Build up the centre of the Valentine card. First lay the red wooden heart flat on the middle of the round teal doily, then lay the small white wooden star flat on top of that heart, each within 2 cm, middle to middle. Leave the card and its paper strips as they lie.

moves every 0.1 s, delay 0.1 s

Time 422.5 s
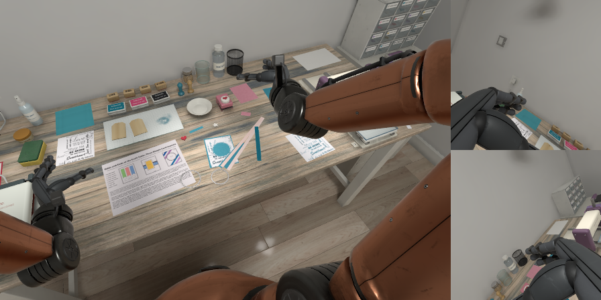C552 R517586377425522563566512574081t513490603i518589604m503590605r489590602e561525278 L412618328521522595597509476080t513510603i518411604m503411605r489410602e423540266

hold
Rm500499500
Ri498500500m500484499r500491501
Ri496500500m500463488r500464495
Ri496500500m501452468r502446473
Ri497500500m502463463r502456456
Rm502483472r502479460
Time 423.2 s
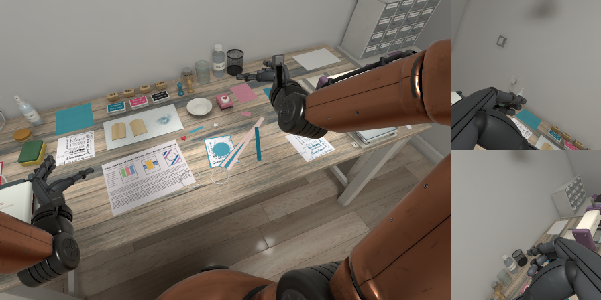C552 R517586377425522563566512574062t513490603i514589604m504541578r491537579e561525278 L412618328521522595597509476080t513510603i518411604m503411605r489410602e423540266

hold
Rm500499494
Rt500501500i500499500m500500496r500500497
R496507502499499498500t500508501i499491500
R489518506498498495500t500512496i500487494
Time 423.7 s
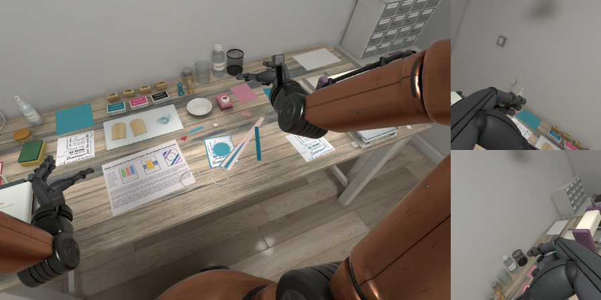C552 R517586377425523562566512575059t513490603i513588604m505536563r491534556e561525278 L412618328521522595597509476080t513510603i518411604m503411605r489410602e423540266

R482529511497496493500t500515490i500485488
R477537515496495491500t500513487i500489488
R475541516495495489500t500511489i500490492
R474541515495495489500t501511494i501490497
R474541515495494489500t501510498i501491499
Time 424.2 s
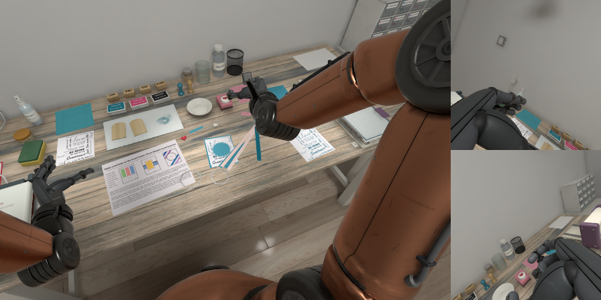C552 R505605383426539554561507579028t513511591i513566592m505537563r491534556e555530295 L412619328521522595597509476080t513510603i518411604m503411605r489410602e423540266

R474542515495494489500t500505499i501496499m500500499r500500499
R474542515495495489500t500501500i500498500m500500499r501500500
R475542515495495489500m499500500
R475542515495495489500t500500501m500500501
R475543515495495489500t500501500i500497500
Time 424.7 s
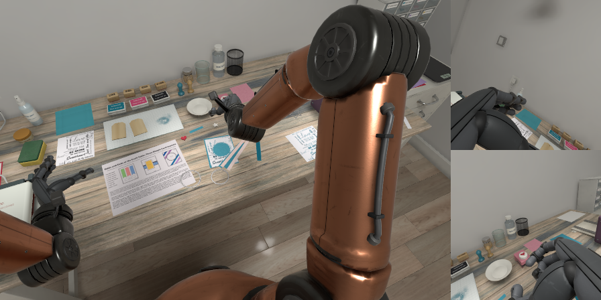C552 R490632392431560541553502585019t514517591i514560591m505537562r492534555e537544317 L412619328521522595597509476080t513510603i518411604m503411605r489410602e423540266

R475543515495494489500t501508498i502491497m500500498r499500498
R476543514495494489500t500501500i500499500m500500499r499500500
R476543514495495489500t500501500i499503501m500500501
R476543514495495489500t500498501i499505502m500500501r500500501
R477543514495495489500
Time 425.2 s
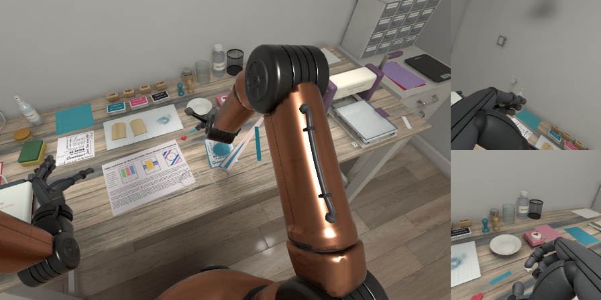C552 R477654399441575529544500590015t514520590i514558591m505536562r491534555e523557326 L412619328521522595597509476080t513510603i518411604m503411605r489410602e423540266

R479543513495495489500
R482538511496496491500
R486531508497496493500
R491519505499498495500
R496507502500499498500
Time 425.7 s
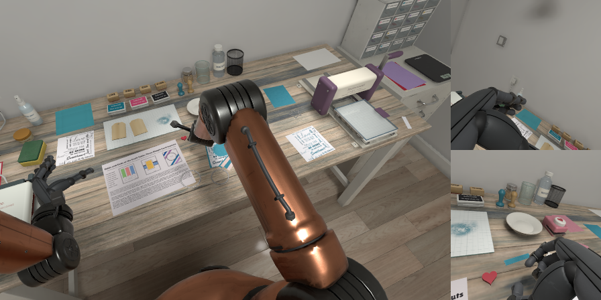C552 R468675404453586518536500593016t514520591i514559592m505537562r492534555e504576328 L412619328521522595597509476080t513510603i518411604m503411605r489410602e423540266

L500499499
hold
hold
hold
R493504504
R485509508500501500500
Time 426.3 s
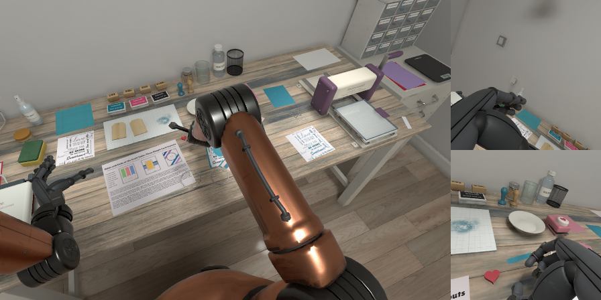C552 R467676405453586518536500593016t514520591i514559592m505537562r492534555e501579328 L412618328521522595597509476080t513510603i518411604m503411605r489410602e423540266

R481513508
R482514508
R487515506
R493514503
R497512501
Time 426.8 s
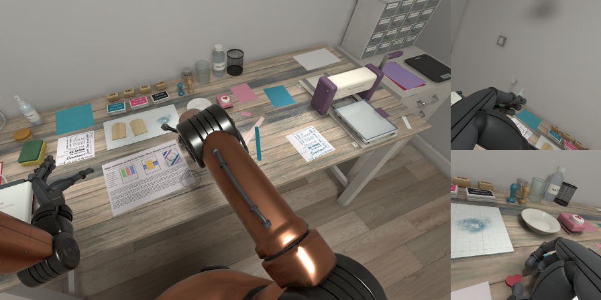C552 R459683408453587518537500593016t514520591i514559592m505537562r492534555e493590325 L412618328521522595597509476080t513510603i518411604m503411605r489410602e423540266

R499509500
R500505500
hold
hold
R500501499
R500499498
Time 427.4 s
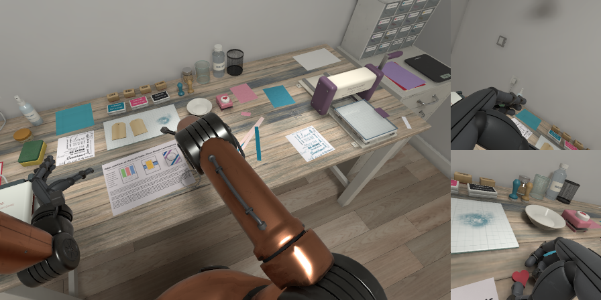C552 R458686409453586519537500593016t514520590i514559591m505537562r492534555e492594326 L412618328521522595597509476080t513510603i518411604m503411605r489410602e423540266

R500498499
hold
hold
hold
Rt500505500i500495500
hold
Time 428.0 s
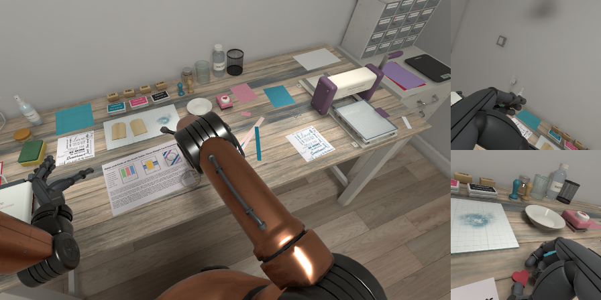C552 R458686408453587519537500593016t514520591i514559592m505537562r492534555e492593325 L412618328521522595597509476080t513510603i518411604m503411605r489410602e423540266

Ri500495500
Ri501495500
Rt500501500i501495500
Rt500497500i501494500
Rt500499499i500498499
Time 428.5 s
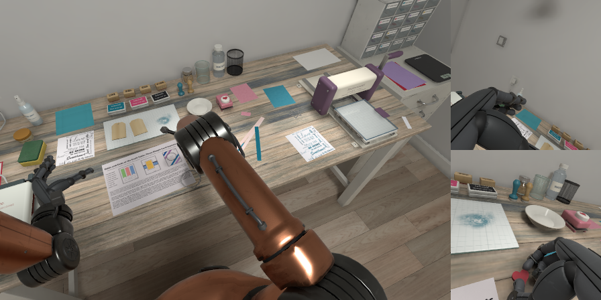C552 R458685408453587519537500593008t514523591i515552593m505536562r492534555e492593325 L412618328521522595597509476080t513510603i518411604m503411605r489410602e423540266

Rt500501498i500499498m500500498r500500498
Rt500504499i500498499m500500497
Rr500500497
Rm500500498
Rm500500498r500501498
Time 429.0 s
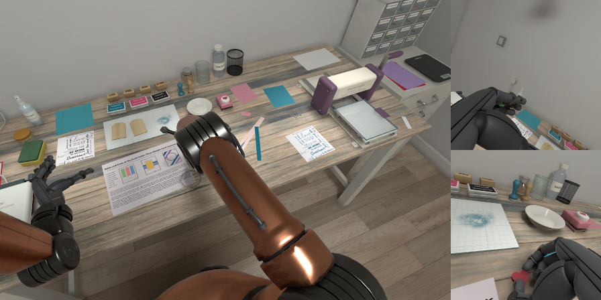C552 R458685408453587519537500593008t514524591i515552592m505536559r492534553e492593325 L412618328521522595597509476080t513510603i518411604m503411605r489410602e423540266

Ri501497498
R500497499
R500491499
R502482499
R506473499
R516473495
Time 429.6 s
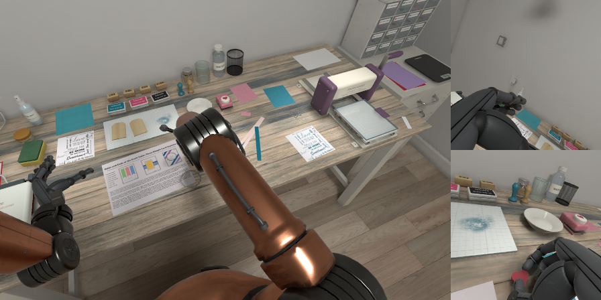C552 R459680408453587519537500593008t514524591i515552592m505536558r492535551e493586325 L412618328521522595597509476080t513510603i518411604m503411605r489410602e423540266

R531478489
R542487485
R547495483
R548501482
R548502482
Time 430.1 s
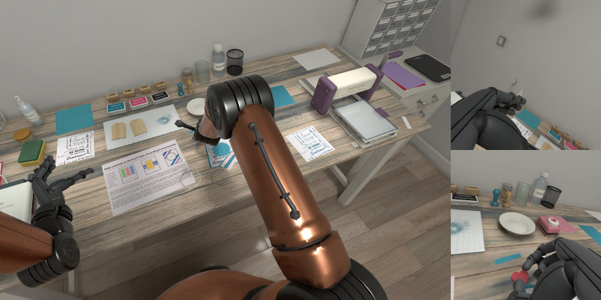C552 R478672402454587519537499593008t514524591i515552592m505536558r492535551e515570331 L412618328522522595597509476080t513510603i518411604m503411605r489410602e423540266

R543502485
R534502488
R522502492499500500500
R510500496
hold
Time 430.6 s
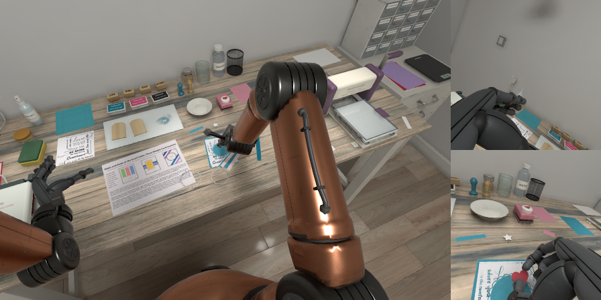C552 R496673396454587519537500593008t514524591i515552592m505536558r492535551e528567332 L412618328522522595597509476080t513510603i518411604m503411605r489410602e423540266

hold
hold
R498511501
R496521502
R496522502
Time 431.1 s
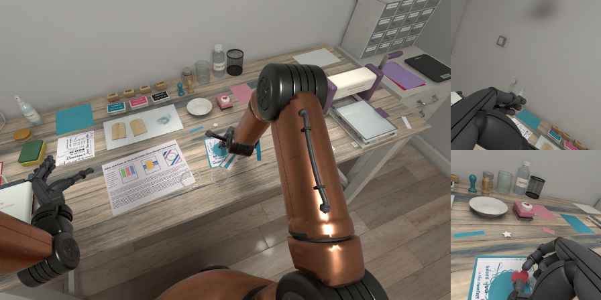C552 R496676396454587518537500593008t514524591i515552592m505536558r492535551e528569333 L412618328521522595597509476080t513510603i518411604m503411605r489410602e423540266

R498519501
R499514500
R500510500
Rt501503498i500497499
hold
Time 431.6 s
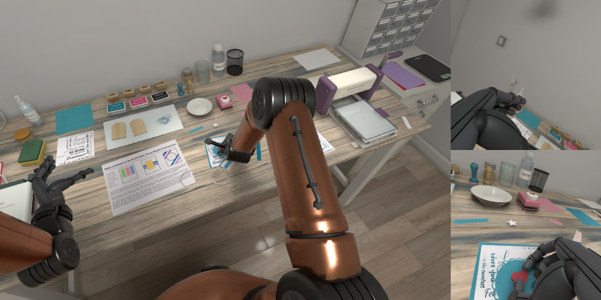C552 R495685396454587518537500593008t514524591i515552592m505536558r492535551e527577336 L412618328521522595597509476080t513510603i518411604m503411605r489410602e423540266

hold
hold
R500500500t500501499i500498499
Rt499500500i500499500
Rt500497500i500502500
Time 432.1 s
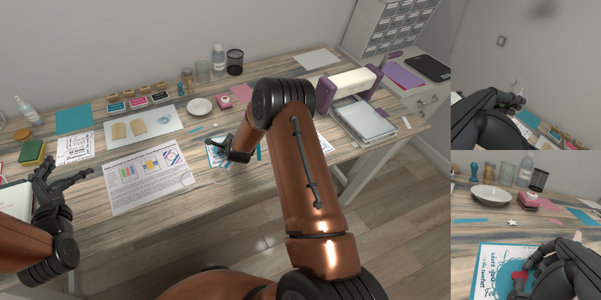C552 R495685396454587519537500593008t515524590i515552592m505536558r492535551e527578336 L412618328521522595597509476080t513510603i518411604m503411605r489410602e423540266

Rt499496501i500504500
Rt500497500
Rt499500500i500503499m500500502r500500502
R500495500t499498499i499505499m500500503r500499503
R500486500500499499500t499498500m500500504r500499503
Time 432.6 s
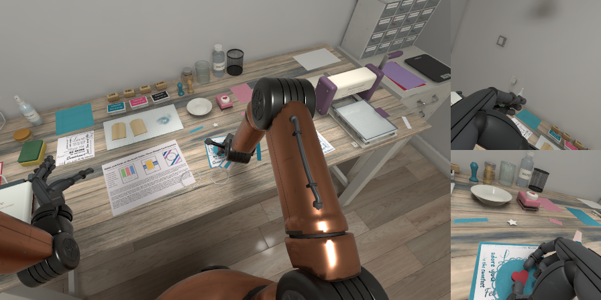C552 R495684396454587519537500593013t514521591i515557592m505536559r492534553e527577336 L412618328521522595597509476080t513510603i518411604m503411605r489410602e423540266

R499478506498498495500
R497473516496497489500r500500501
R495475527495496484500r500500501
R494484535494495483500
R492491541495495483500
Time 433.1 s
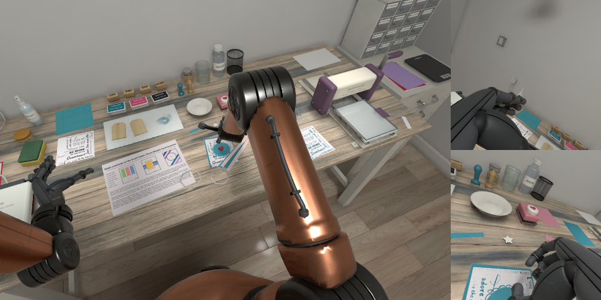C552 R494674405469594511532499595017t514519591i514560592m505536562r492534555e516570331 L412618328521522595597509476080t513510603i518411604m503411605r489410602e423540266

R491494543495494483500
R490494539495494484500
R492496533496496485500
R494498523497497489500
R497500510499498495500
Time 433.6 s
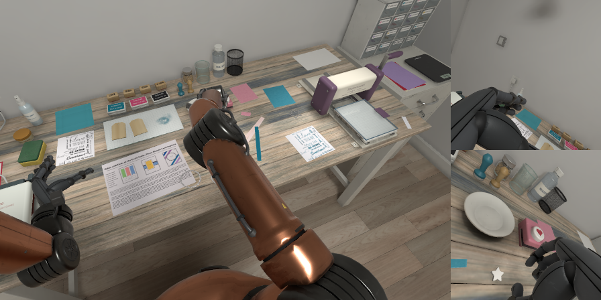C552 R490672425499600500522501598017t514519591i514560592m505536562r492534555e497598329 L412618328521522595597509476080t513510603i518411604m503411605r489410602e423540265

hold
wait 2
R500500500
hold
R500499500 L500499500
Re501500500 Le502501492
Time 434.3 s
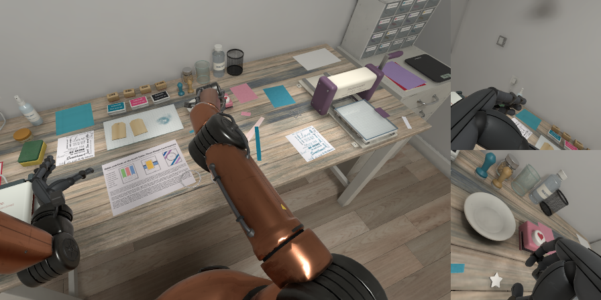C552 R490672426500600500521500598017t514519591i514560592m505536562r492534555e498599329 L412618328521522595597509476080t513510603i518411604m503411605r489410602e423540266

Re500502500 Le503502488
L500500500
R500498500 L500499500
hold
hold
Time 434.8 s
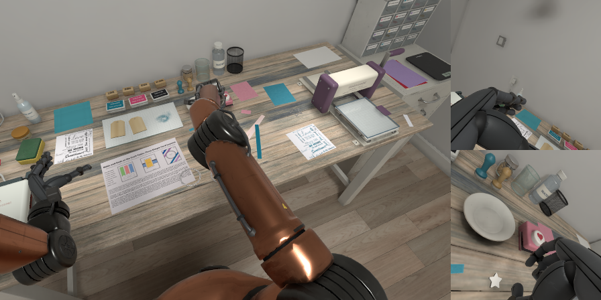C552 R490669426500600500521500598017t514519591i514560592m505536562r492534555e498596329 L412615328521522595597509476080t513510603i518411604m503411605r489410602e424537263

hold
R499510499
R498520500500501499500
R498524500
R497523500
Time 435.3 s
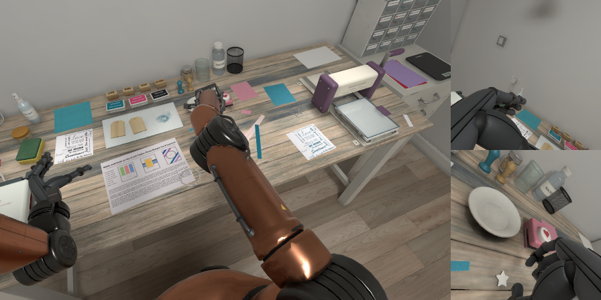C552 R490674426501600500522500598017t514519591i514560592m505536562r492534555e498601329 L412616328521522595597509476080t513510603i518411604m503411605r489410602e424537263

R498520500
R500517500
R500513500
R500510499
hold
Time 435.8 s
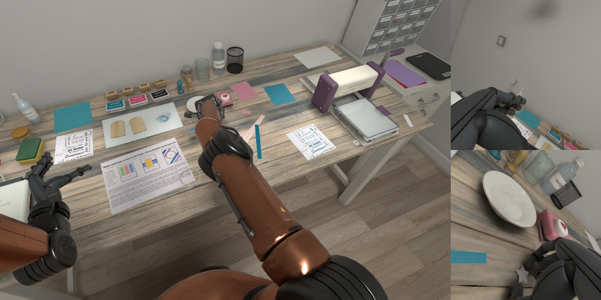C552 R489684426501600500522499598017t513519591i514560591m505536562r492534555e501611331 L412616328521522595597509476080t513510603i518411604m503411605r489410602e423537263

hold
hold
R500501500
R499498500t501499500i500500501
hold
R500498499
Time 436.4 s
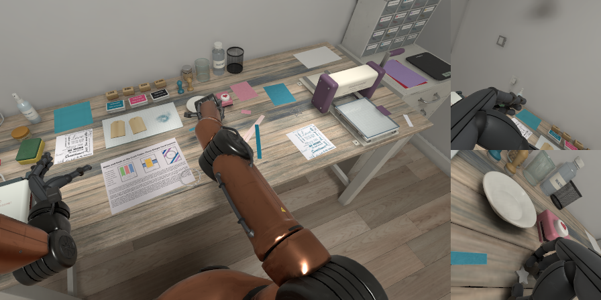C552 R489683426500600500522500597017t514518590i514560592m505536562r492534555e501611330 L412616328521522595597509476080t513510603i518411604m503411605r489410602e424537263

hold
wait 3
R500499500
hold
R501499500
hold
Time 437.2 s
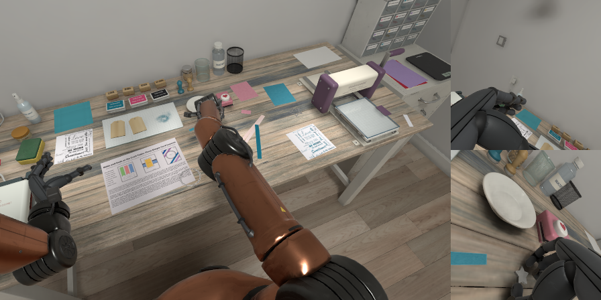C552 R489683426501600500522500598018t514518590i514560592m505536562r492534555e501610330 L412616328521522595597509476080t513510603i518411604m503411605r489410602e423537263

hold
hold
hold
R499500500
hold
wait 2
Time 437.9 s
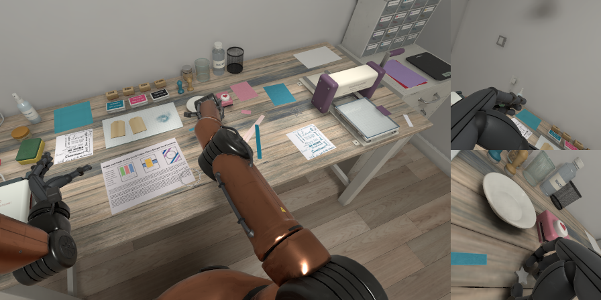C552 R489683426501600500522500597018t514518590i514560592m505536562r492534555e501611330 L412616328521522595597509476080t513510603i518411604m503411605r489410602e423537263

Rt500505500i501495500
hold
Ri500495500
Ri500495500
Rt500502500i500495500
Rt500498500i501495500
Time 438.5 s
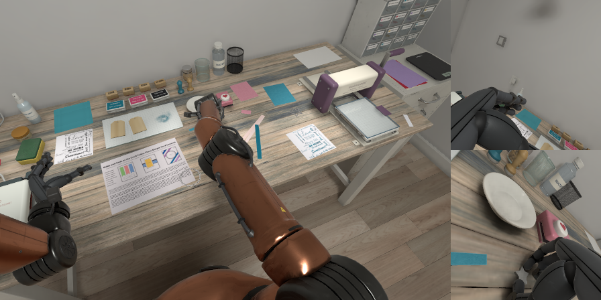C552 R489683426500600500522500598009t514523590i515554592m505536562r492534555e501611330 L412616328521522595597509476080t513510603i518411604m503411605r489410602e423537263

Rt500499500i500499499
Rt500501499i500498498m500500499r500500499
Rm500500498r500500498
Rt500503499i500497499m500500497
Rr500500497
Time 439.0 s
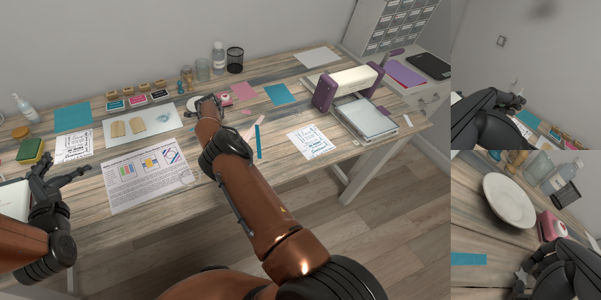C552 R489683426500600500522500598009t514523590i515552591m505536560r492534554e501611330 L412616328521522595597509476080t513510603i518411604m503411605r489410602e423537263

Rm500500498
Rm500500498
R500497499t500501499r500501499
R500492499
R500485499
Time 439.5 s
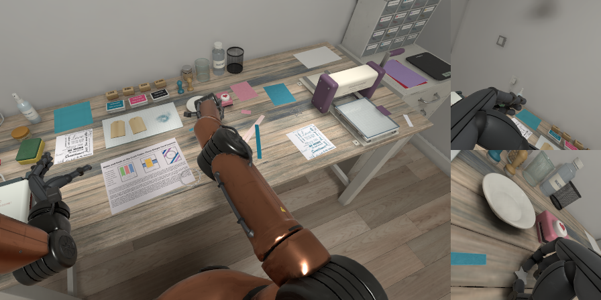C552 R489682425500600500522500598009t514523591i515552592m505536557r492534551e501610330 L412616328521522595597509476080t513510603i518411604m503411605r489410602e423537263

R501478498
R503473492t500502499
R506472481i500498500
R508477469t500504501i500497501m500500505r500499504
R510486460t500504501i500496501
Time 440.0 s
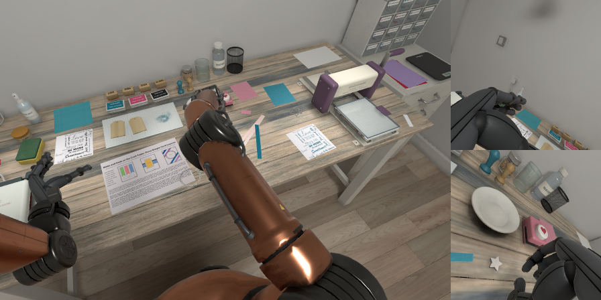C552 R490670420500600500522499598005t514525590i515549591m505536557r492535551e494594327 L412616328521522595597509476080t513510603i518411604m503411605r489410602e424537263

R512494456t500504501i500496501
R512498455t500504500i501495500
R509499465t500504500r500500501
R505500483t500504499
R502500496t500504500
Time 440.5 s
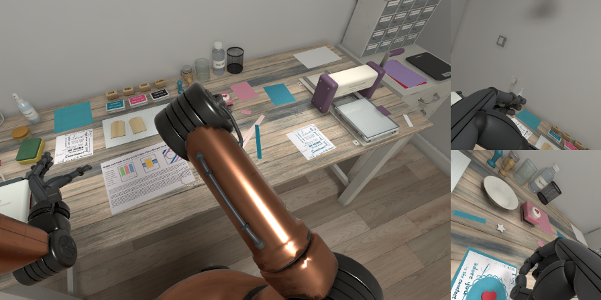C552 R495667400500600501522499598000t515531591i516543592m505536562r492534555e489570317 L412616328521522595597509476080t513510603i518411604m503411605r489410602e423537263

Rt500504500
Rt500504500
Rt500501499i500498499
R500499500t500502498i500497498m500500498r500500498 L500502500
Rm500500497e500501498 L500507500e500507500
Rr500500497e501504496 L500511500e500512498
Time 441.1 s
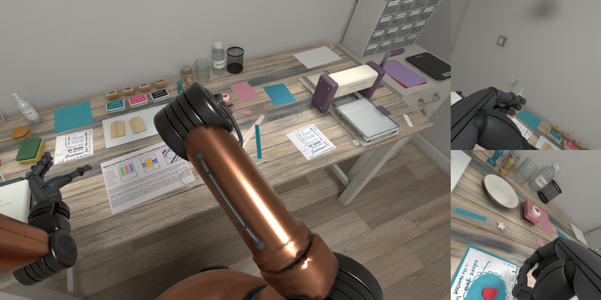C552 R496667399501600500522500598000t514533591i516543592m505536562r492534555e489570317 L412616328521522595597509476080t513510603i518411604m503411605r489410602e423538263

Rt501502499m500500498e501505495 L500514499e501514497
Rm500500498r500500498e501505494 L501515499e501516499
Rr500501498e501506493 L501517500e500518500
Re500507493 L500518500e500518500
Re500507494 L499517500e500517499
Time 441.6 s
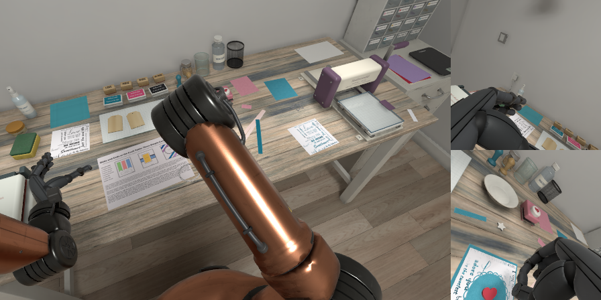C552 R496659399501600500522500598000t514533590i516542592m505536558r492534552e490565314 L412616328521522595597509476080t513510603i518411604m503411605r489410602e423538263

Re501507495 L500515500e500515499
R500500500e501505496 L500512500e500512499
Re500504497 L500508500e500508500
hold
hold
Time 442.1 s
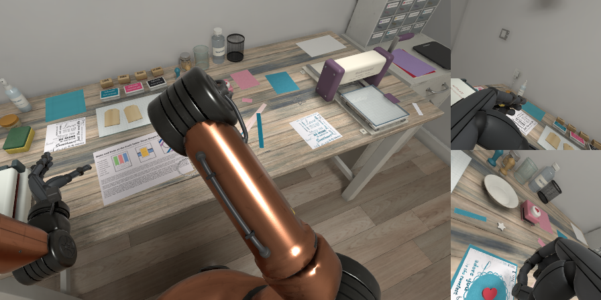C552 R496651399501600500522500598000t515533590i516542592m505536558r492535551e490561312 L412616329521522595597509476080t513510603i518411604m503411605r489410602e424537263

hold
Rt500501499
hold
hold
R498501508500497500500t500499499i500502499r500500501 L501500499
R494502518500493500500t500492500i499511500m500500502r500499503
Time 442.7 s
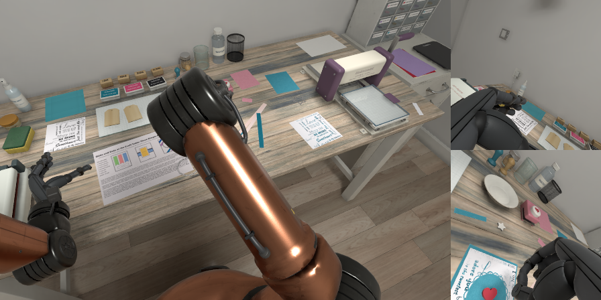C552 R495651401501600500520500598000t514533590i516542591m505536558r492535551e491561313 L412616328521522595597509476080t513510603i518411604m503411605r489410602e424537263

R490503529500489500500t500488501i498517501m500501503r500499504
R486503537500486501500t500487501i498516501
R485503540500485501500m500500503r500500502
R486503540500486501500
R488502533500488501500i500500499
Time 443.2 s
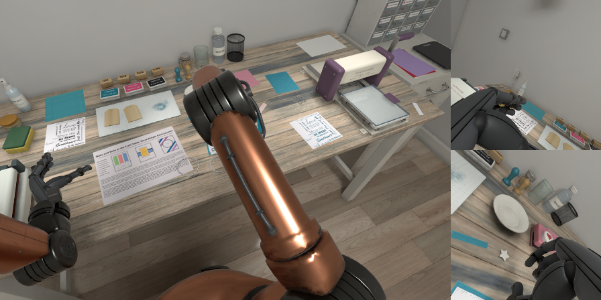C552 R489652418500600500499500600017t514519591i514560592m505537561r492534555e499570323 L412616328521522595597509476080t513510603i518411604m503411605r489410602e423538263

R491501525500491500500
R495500515501494500500
hold
hold
hold
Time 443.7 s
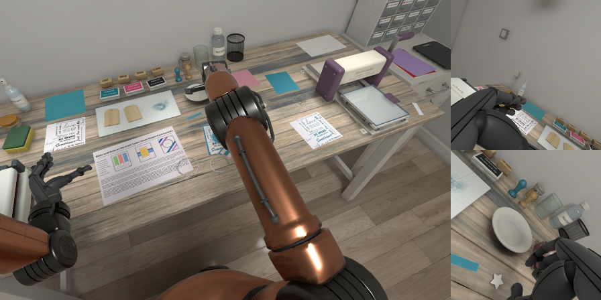C552 R485653427500600500487500599017t514518591i514560591m505537562r492534555e506582331 L412616328521522595597509476080t513510603i518411604m503411605r489410602e423538263

hold
hold
R499510500
R498519501
R498524501
R499523500
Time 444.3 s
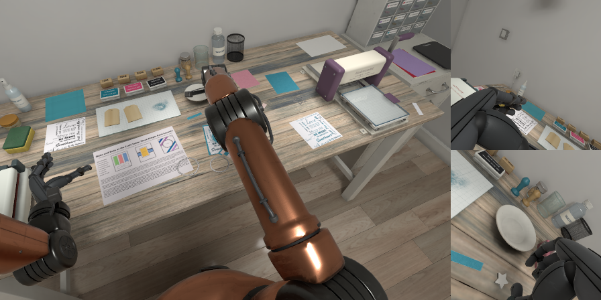C552 R485658427500600500487500599017t514518591i514560591m505537562r492534555e506587332 L412616328521522595597509476080t513510603i518411604m503411605r489410602e423538263

R499520500
R499516500
R500512500
R500509500
Ri500500501
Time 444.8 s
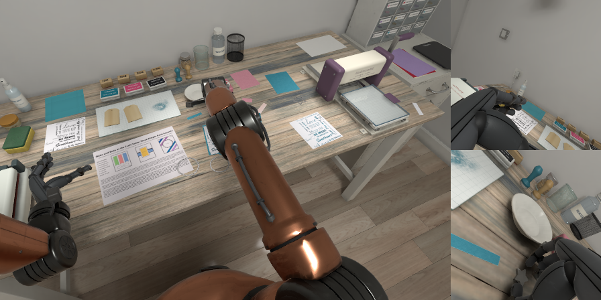C552 R484667428500600501487499599017t514518590i514560591m505537562r492534555e506593333 L412616328521522595597509476080t513510603i518411604m503411605r489410602e423538263

hold
Ri500501501
hold
Rt499500500
R500501499t499500501i499502502
R500498498
hold
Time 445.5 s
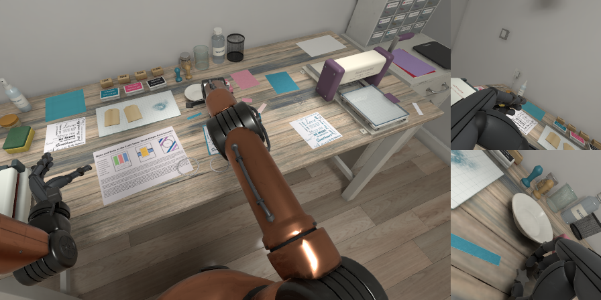C552 R484667427500600501487499599017t514518591i514560591m505537562r492534555e506593333 L412616328521522595597509476080t513510603i518411604m503411605r489410602e423538263

hold
hold
Rt501500499
hold
hold
Ri500500499 L500500500
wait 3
Rt500505500i500495500
hold
hold
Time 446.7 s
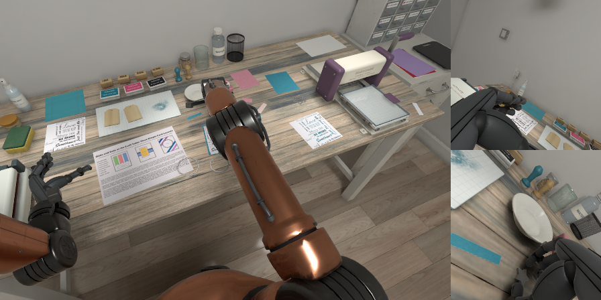C552 R484667427500600500487500599015t514520590i514558591m505537562r492534555e506592333 L412616328521522595597509476080t513510603i518411604m503411605r489410602e423538263

Ri500495500
Rt500501500i500495500
Rt500501500
Rt500499500i500499500
Rt500501499i500498498m500500499r500500499
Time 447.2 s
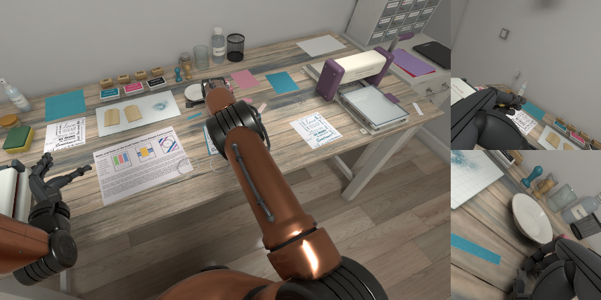C552 R484667427500600501487499599009t514523590i515553592m505536562r492534555e506592333 L412616328521522595597509476080t513510603i518411604m503411605r489410602e423538263

Rm500500498r500500498
Rt500503499i500497499m500500497
Rr500500498
Rt500502500m500500498r500500498
Rm500500498
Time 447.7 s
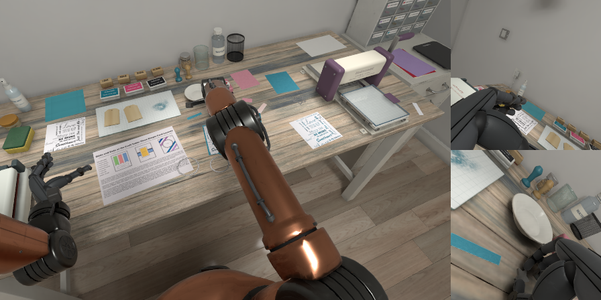C552 R484667427500600501487499599009t514524590i515553592m505537559r492534553e506592333 L412616328521522595597509476080t513510603i518411604m503411605r489410602e423538263

hold
R500497500
R500493500
R500488500
R501483499
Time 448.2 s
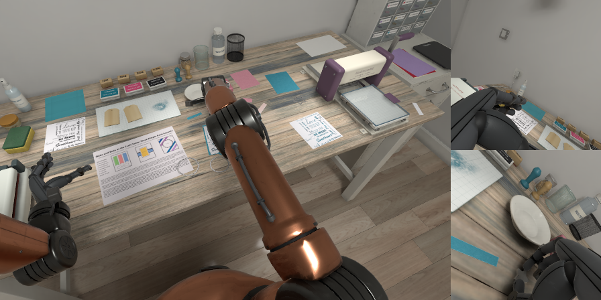C552 R484665427500600500487500599009t514523591i515553592m506537558r492534552e506591333 L412616328521522595597509476080t513510603i518411604m503411605r489410602e423538263

R502478495
R503475490
R507477482
R511482473
R513489464
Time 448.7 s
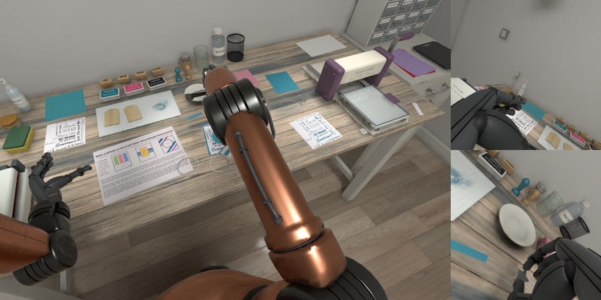C552 R488653420500600501487499599009t514523591i515553592m506537558r492534552e506572328 L412616328521522595597509476080t513510603i518411604m503411605r489410602e423538263

R515495459
R516498458499500500500
R515499460
R512499467t500502499r500501499
R509499475
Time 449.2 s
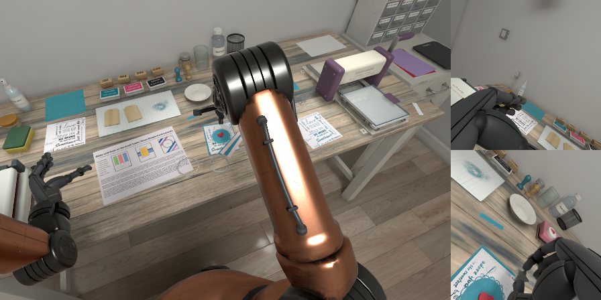C552 R495651399500600501487499599009t514523591i515553592m506537558r492534552e511553319 L412616328522522595597509476080t513510603i518411604m503411605r489410602e423538263

R505499486
R502500495
hold
hold
R498509500
R497519500
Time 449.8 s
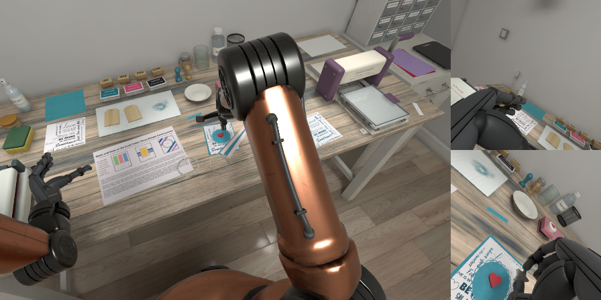C552 R497652396500600500487500599009t514523591i515553592m506537558r492535551e512552319 L412616328521522595597509476080t513510603i518411604m503411605r489410602e423538263

R496523501
R497521501
R498518500
R499515500
R499511499
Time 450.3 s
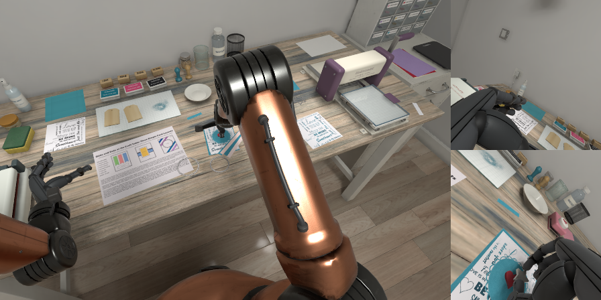C552 R495663396500600500487500599009t514523591i515553592m506537558r492535551e510559323 L412616328521522595597509476080t513510603i518411604m503411605r489410602e423538263

R500507499
R500504500
R500501500
hold
hold
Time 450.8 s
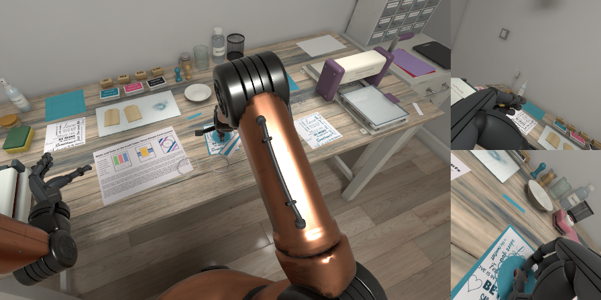C552 R495666396500600500487500599009t514523591i515553592m506537558r492535551e510560324 L412616328521522595597509476080t513510603i518411604m503411605r489410602e423538263

Rt500501499i500498499
Ri500499500
Rt500499500i500501500
Rt500496501i500503500
hold
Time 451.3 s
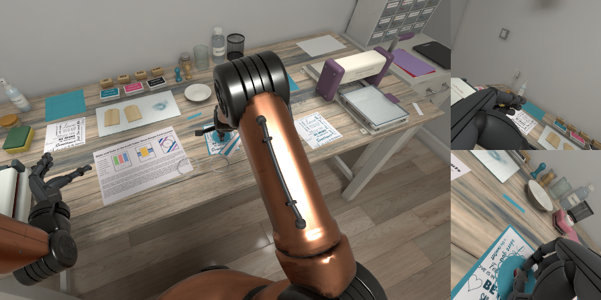C552 R495666396500600500487500599009t514523591i515554592m506537558r492535551e510560324 L412616328521522595597509476080t513510603i518411604m503411605r489410602e423538263

Rt500499500i500503500m500500501r500500501
R500498500t499497499i499506499m500500503r500499503
R500492500t498491499i498512499m500500504
R501485500500500501500r500499503
R504480498499500507500t499493500
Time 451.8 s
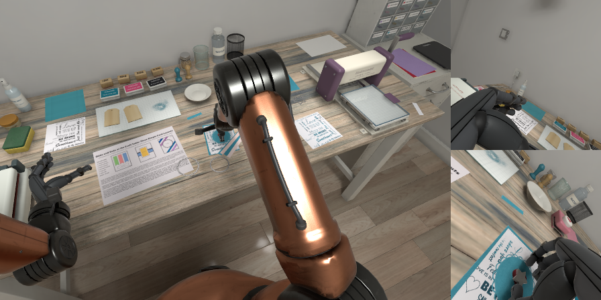C552 R495663396500600500487500599022t513515591i513564591m506536561r492534554e510559323 L412616328521522595597509476080t513510603i518411604m503411605r489410602e423538263

R507477497498500513500t500497500m500500501
R512477496498500516500r500500501
R514478495498500517500
R517480494498500518500
R519482493498500518500
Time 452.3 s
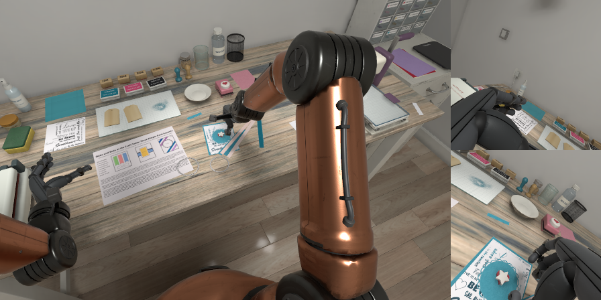C552 R499652394475597497487500599029t513511591i513568591m505536562r492534555e536552324 L412616328522522595597509476080t513510603i518411604m503411605r489410602e423538263

R521484493498499518500
R521484492498499518500
R521484493498500518500
R521485493498500518500
R521485492498500518500
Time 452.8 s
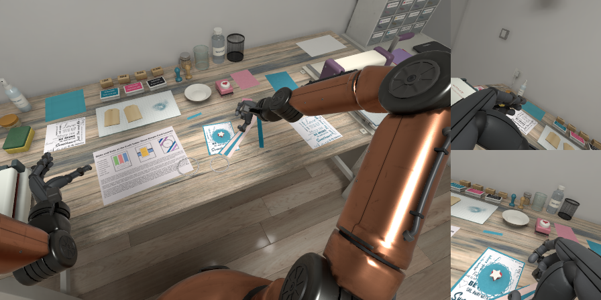C552 R510642390445584493487500599029t513511591i513568591m506536562r492534556e573558319 L412616328522522595597509476080t513510603i518411604m503411605r489410602e423538263

R521485493498500518500
R519486494498500516500
R516488495498500514500
R509493496499500508500
R503498498500500503500
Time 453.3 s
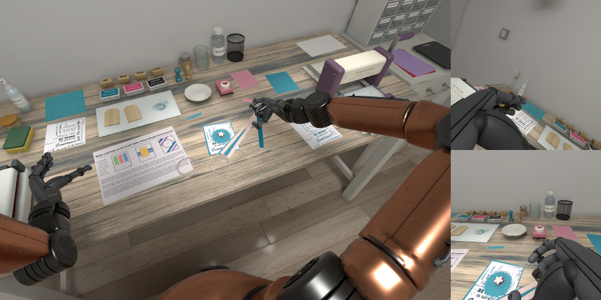C552 R520635387424565490487500599029t513511591i513568591m505536562r492534556e597574308 L412616328522522595597509476080t513510603i518411604m503411605r489410602e423538263

hold
hold
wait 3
R499500500
hold
hold
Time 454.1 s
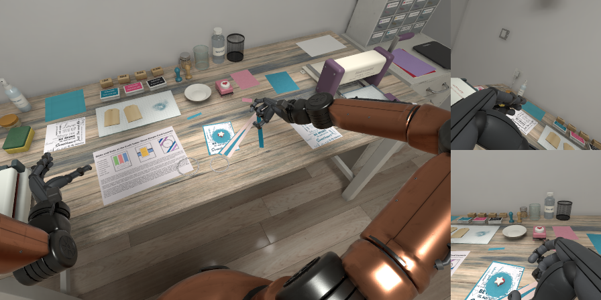C552 R520635386424564490487500599029t513511591i513568591m505536562r492534556e597575308 L412616328521522595597509476080t513510603i518411604m503411605r489410602e423538263

R500499500
hold
hold
hold
hold
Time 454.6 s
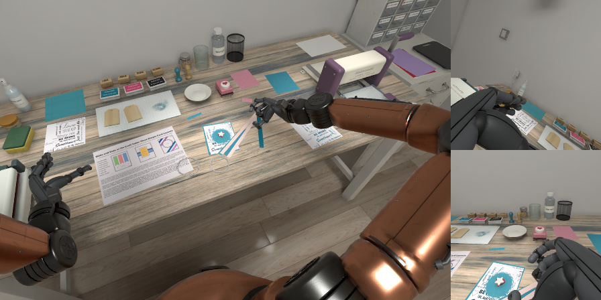C552 R520635386424564490487500599029t513511591i513568591m505536562r492534556e597575308 L412616328521522595597509476080t513510603i518411604m503411605r489410602e423538263

hold
hold
hold
hold
hold
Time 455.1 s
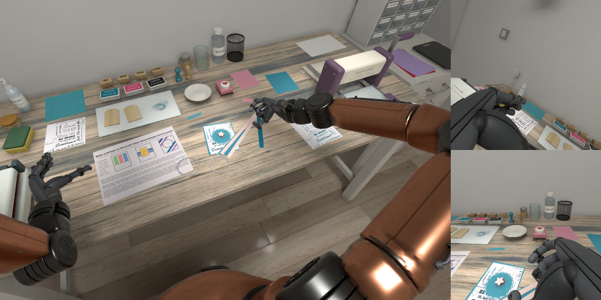C552 R520635386424564490487500599029t513511591i513568591m506536562r492534556e597575308 L412616328521522595597509476080t513510603i518411604m503411605r489410602e423538263

done
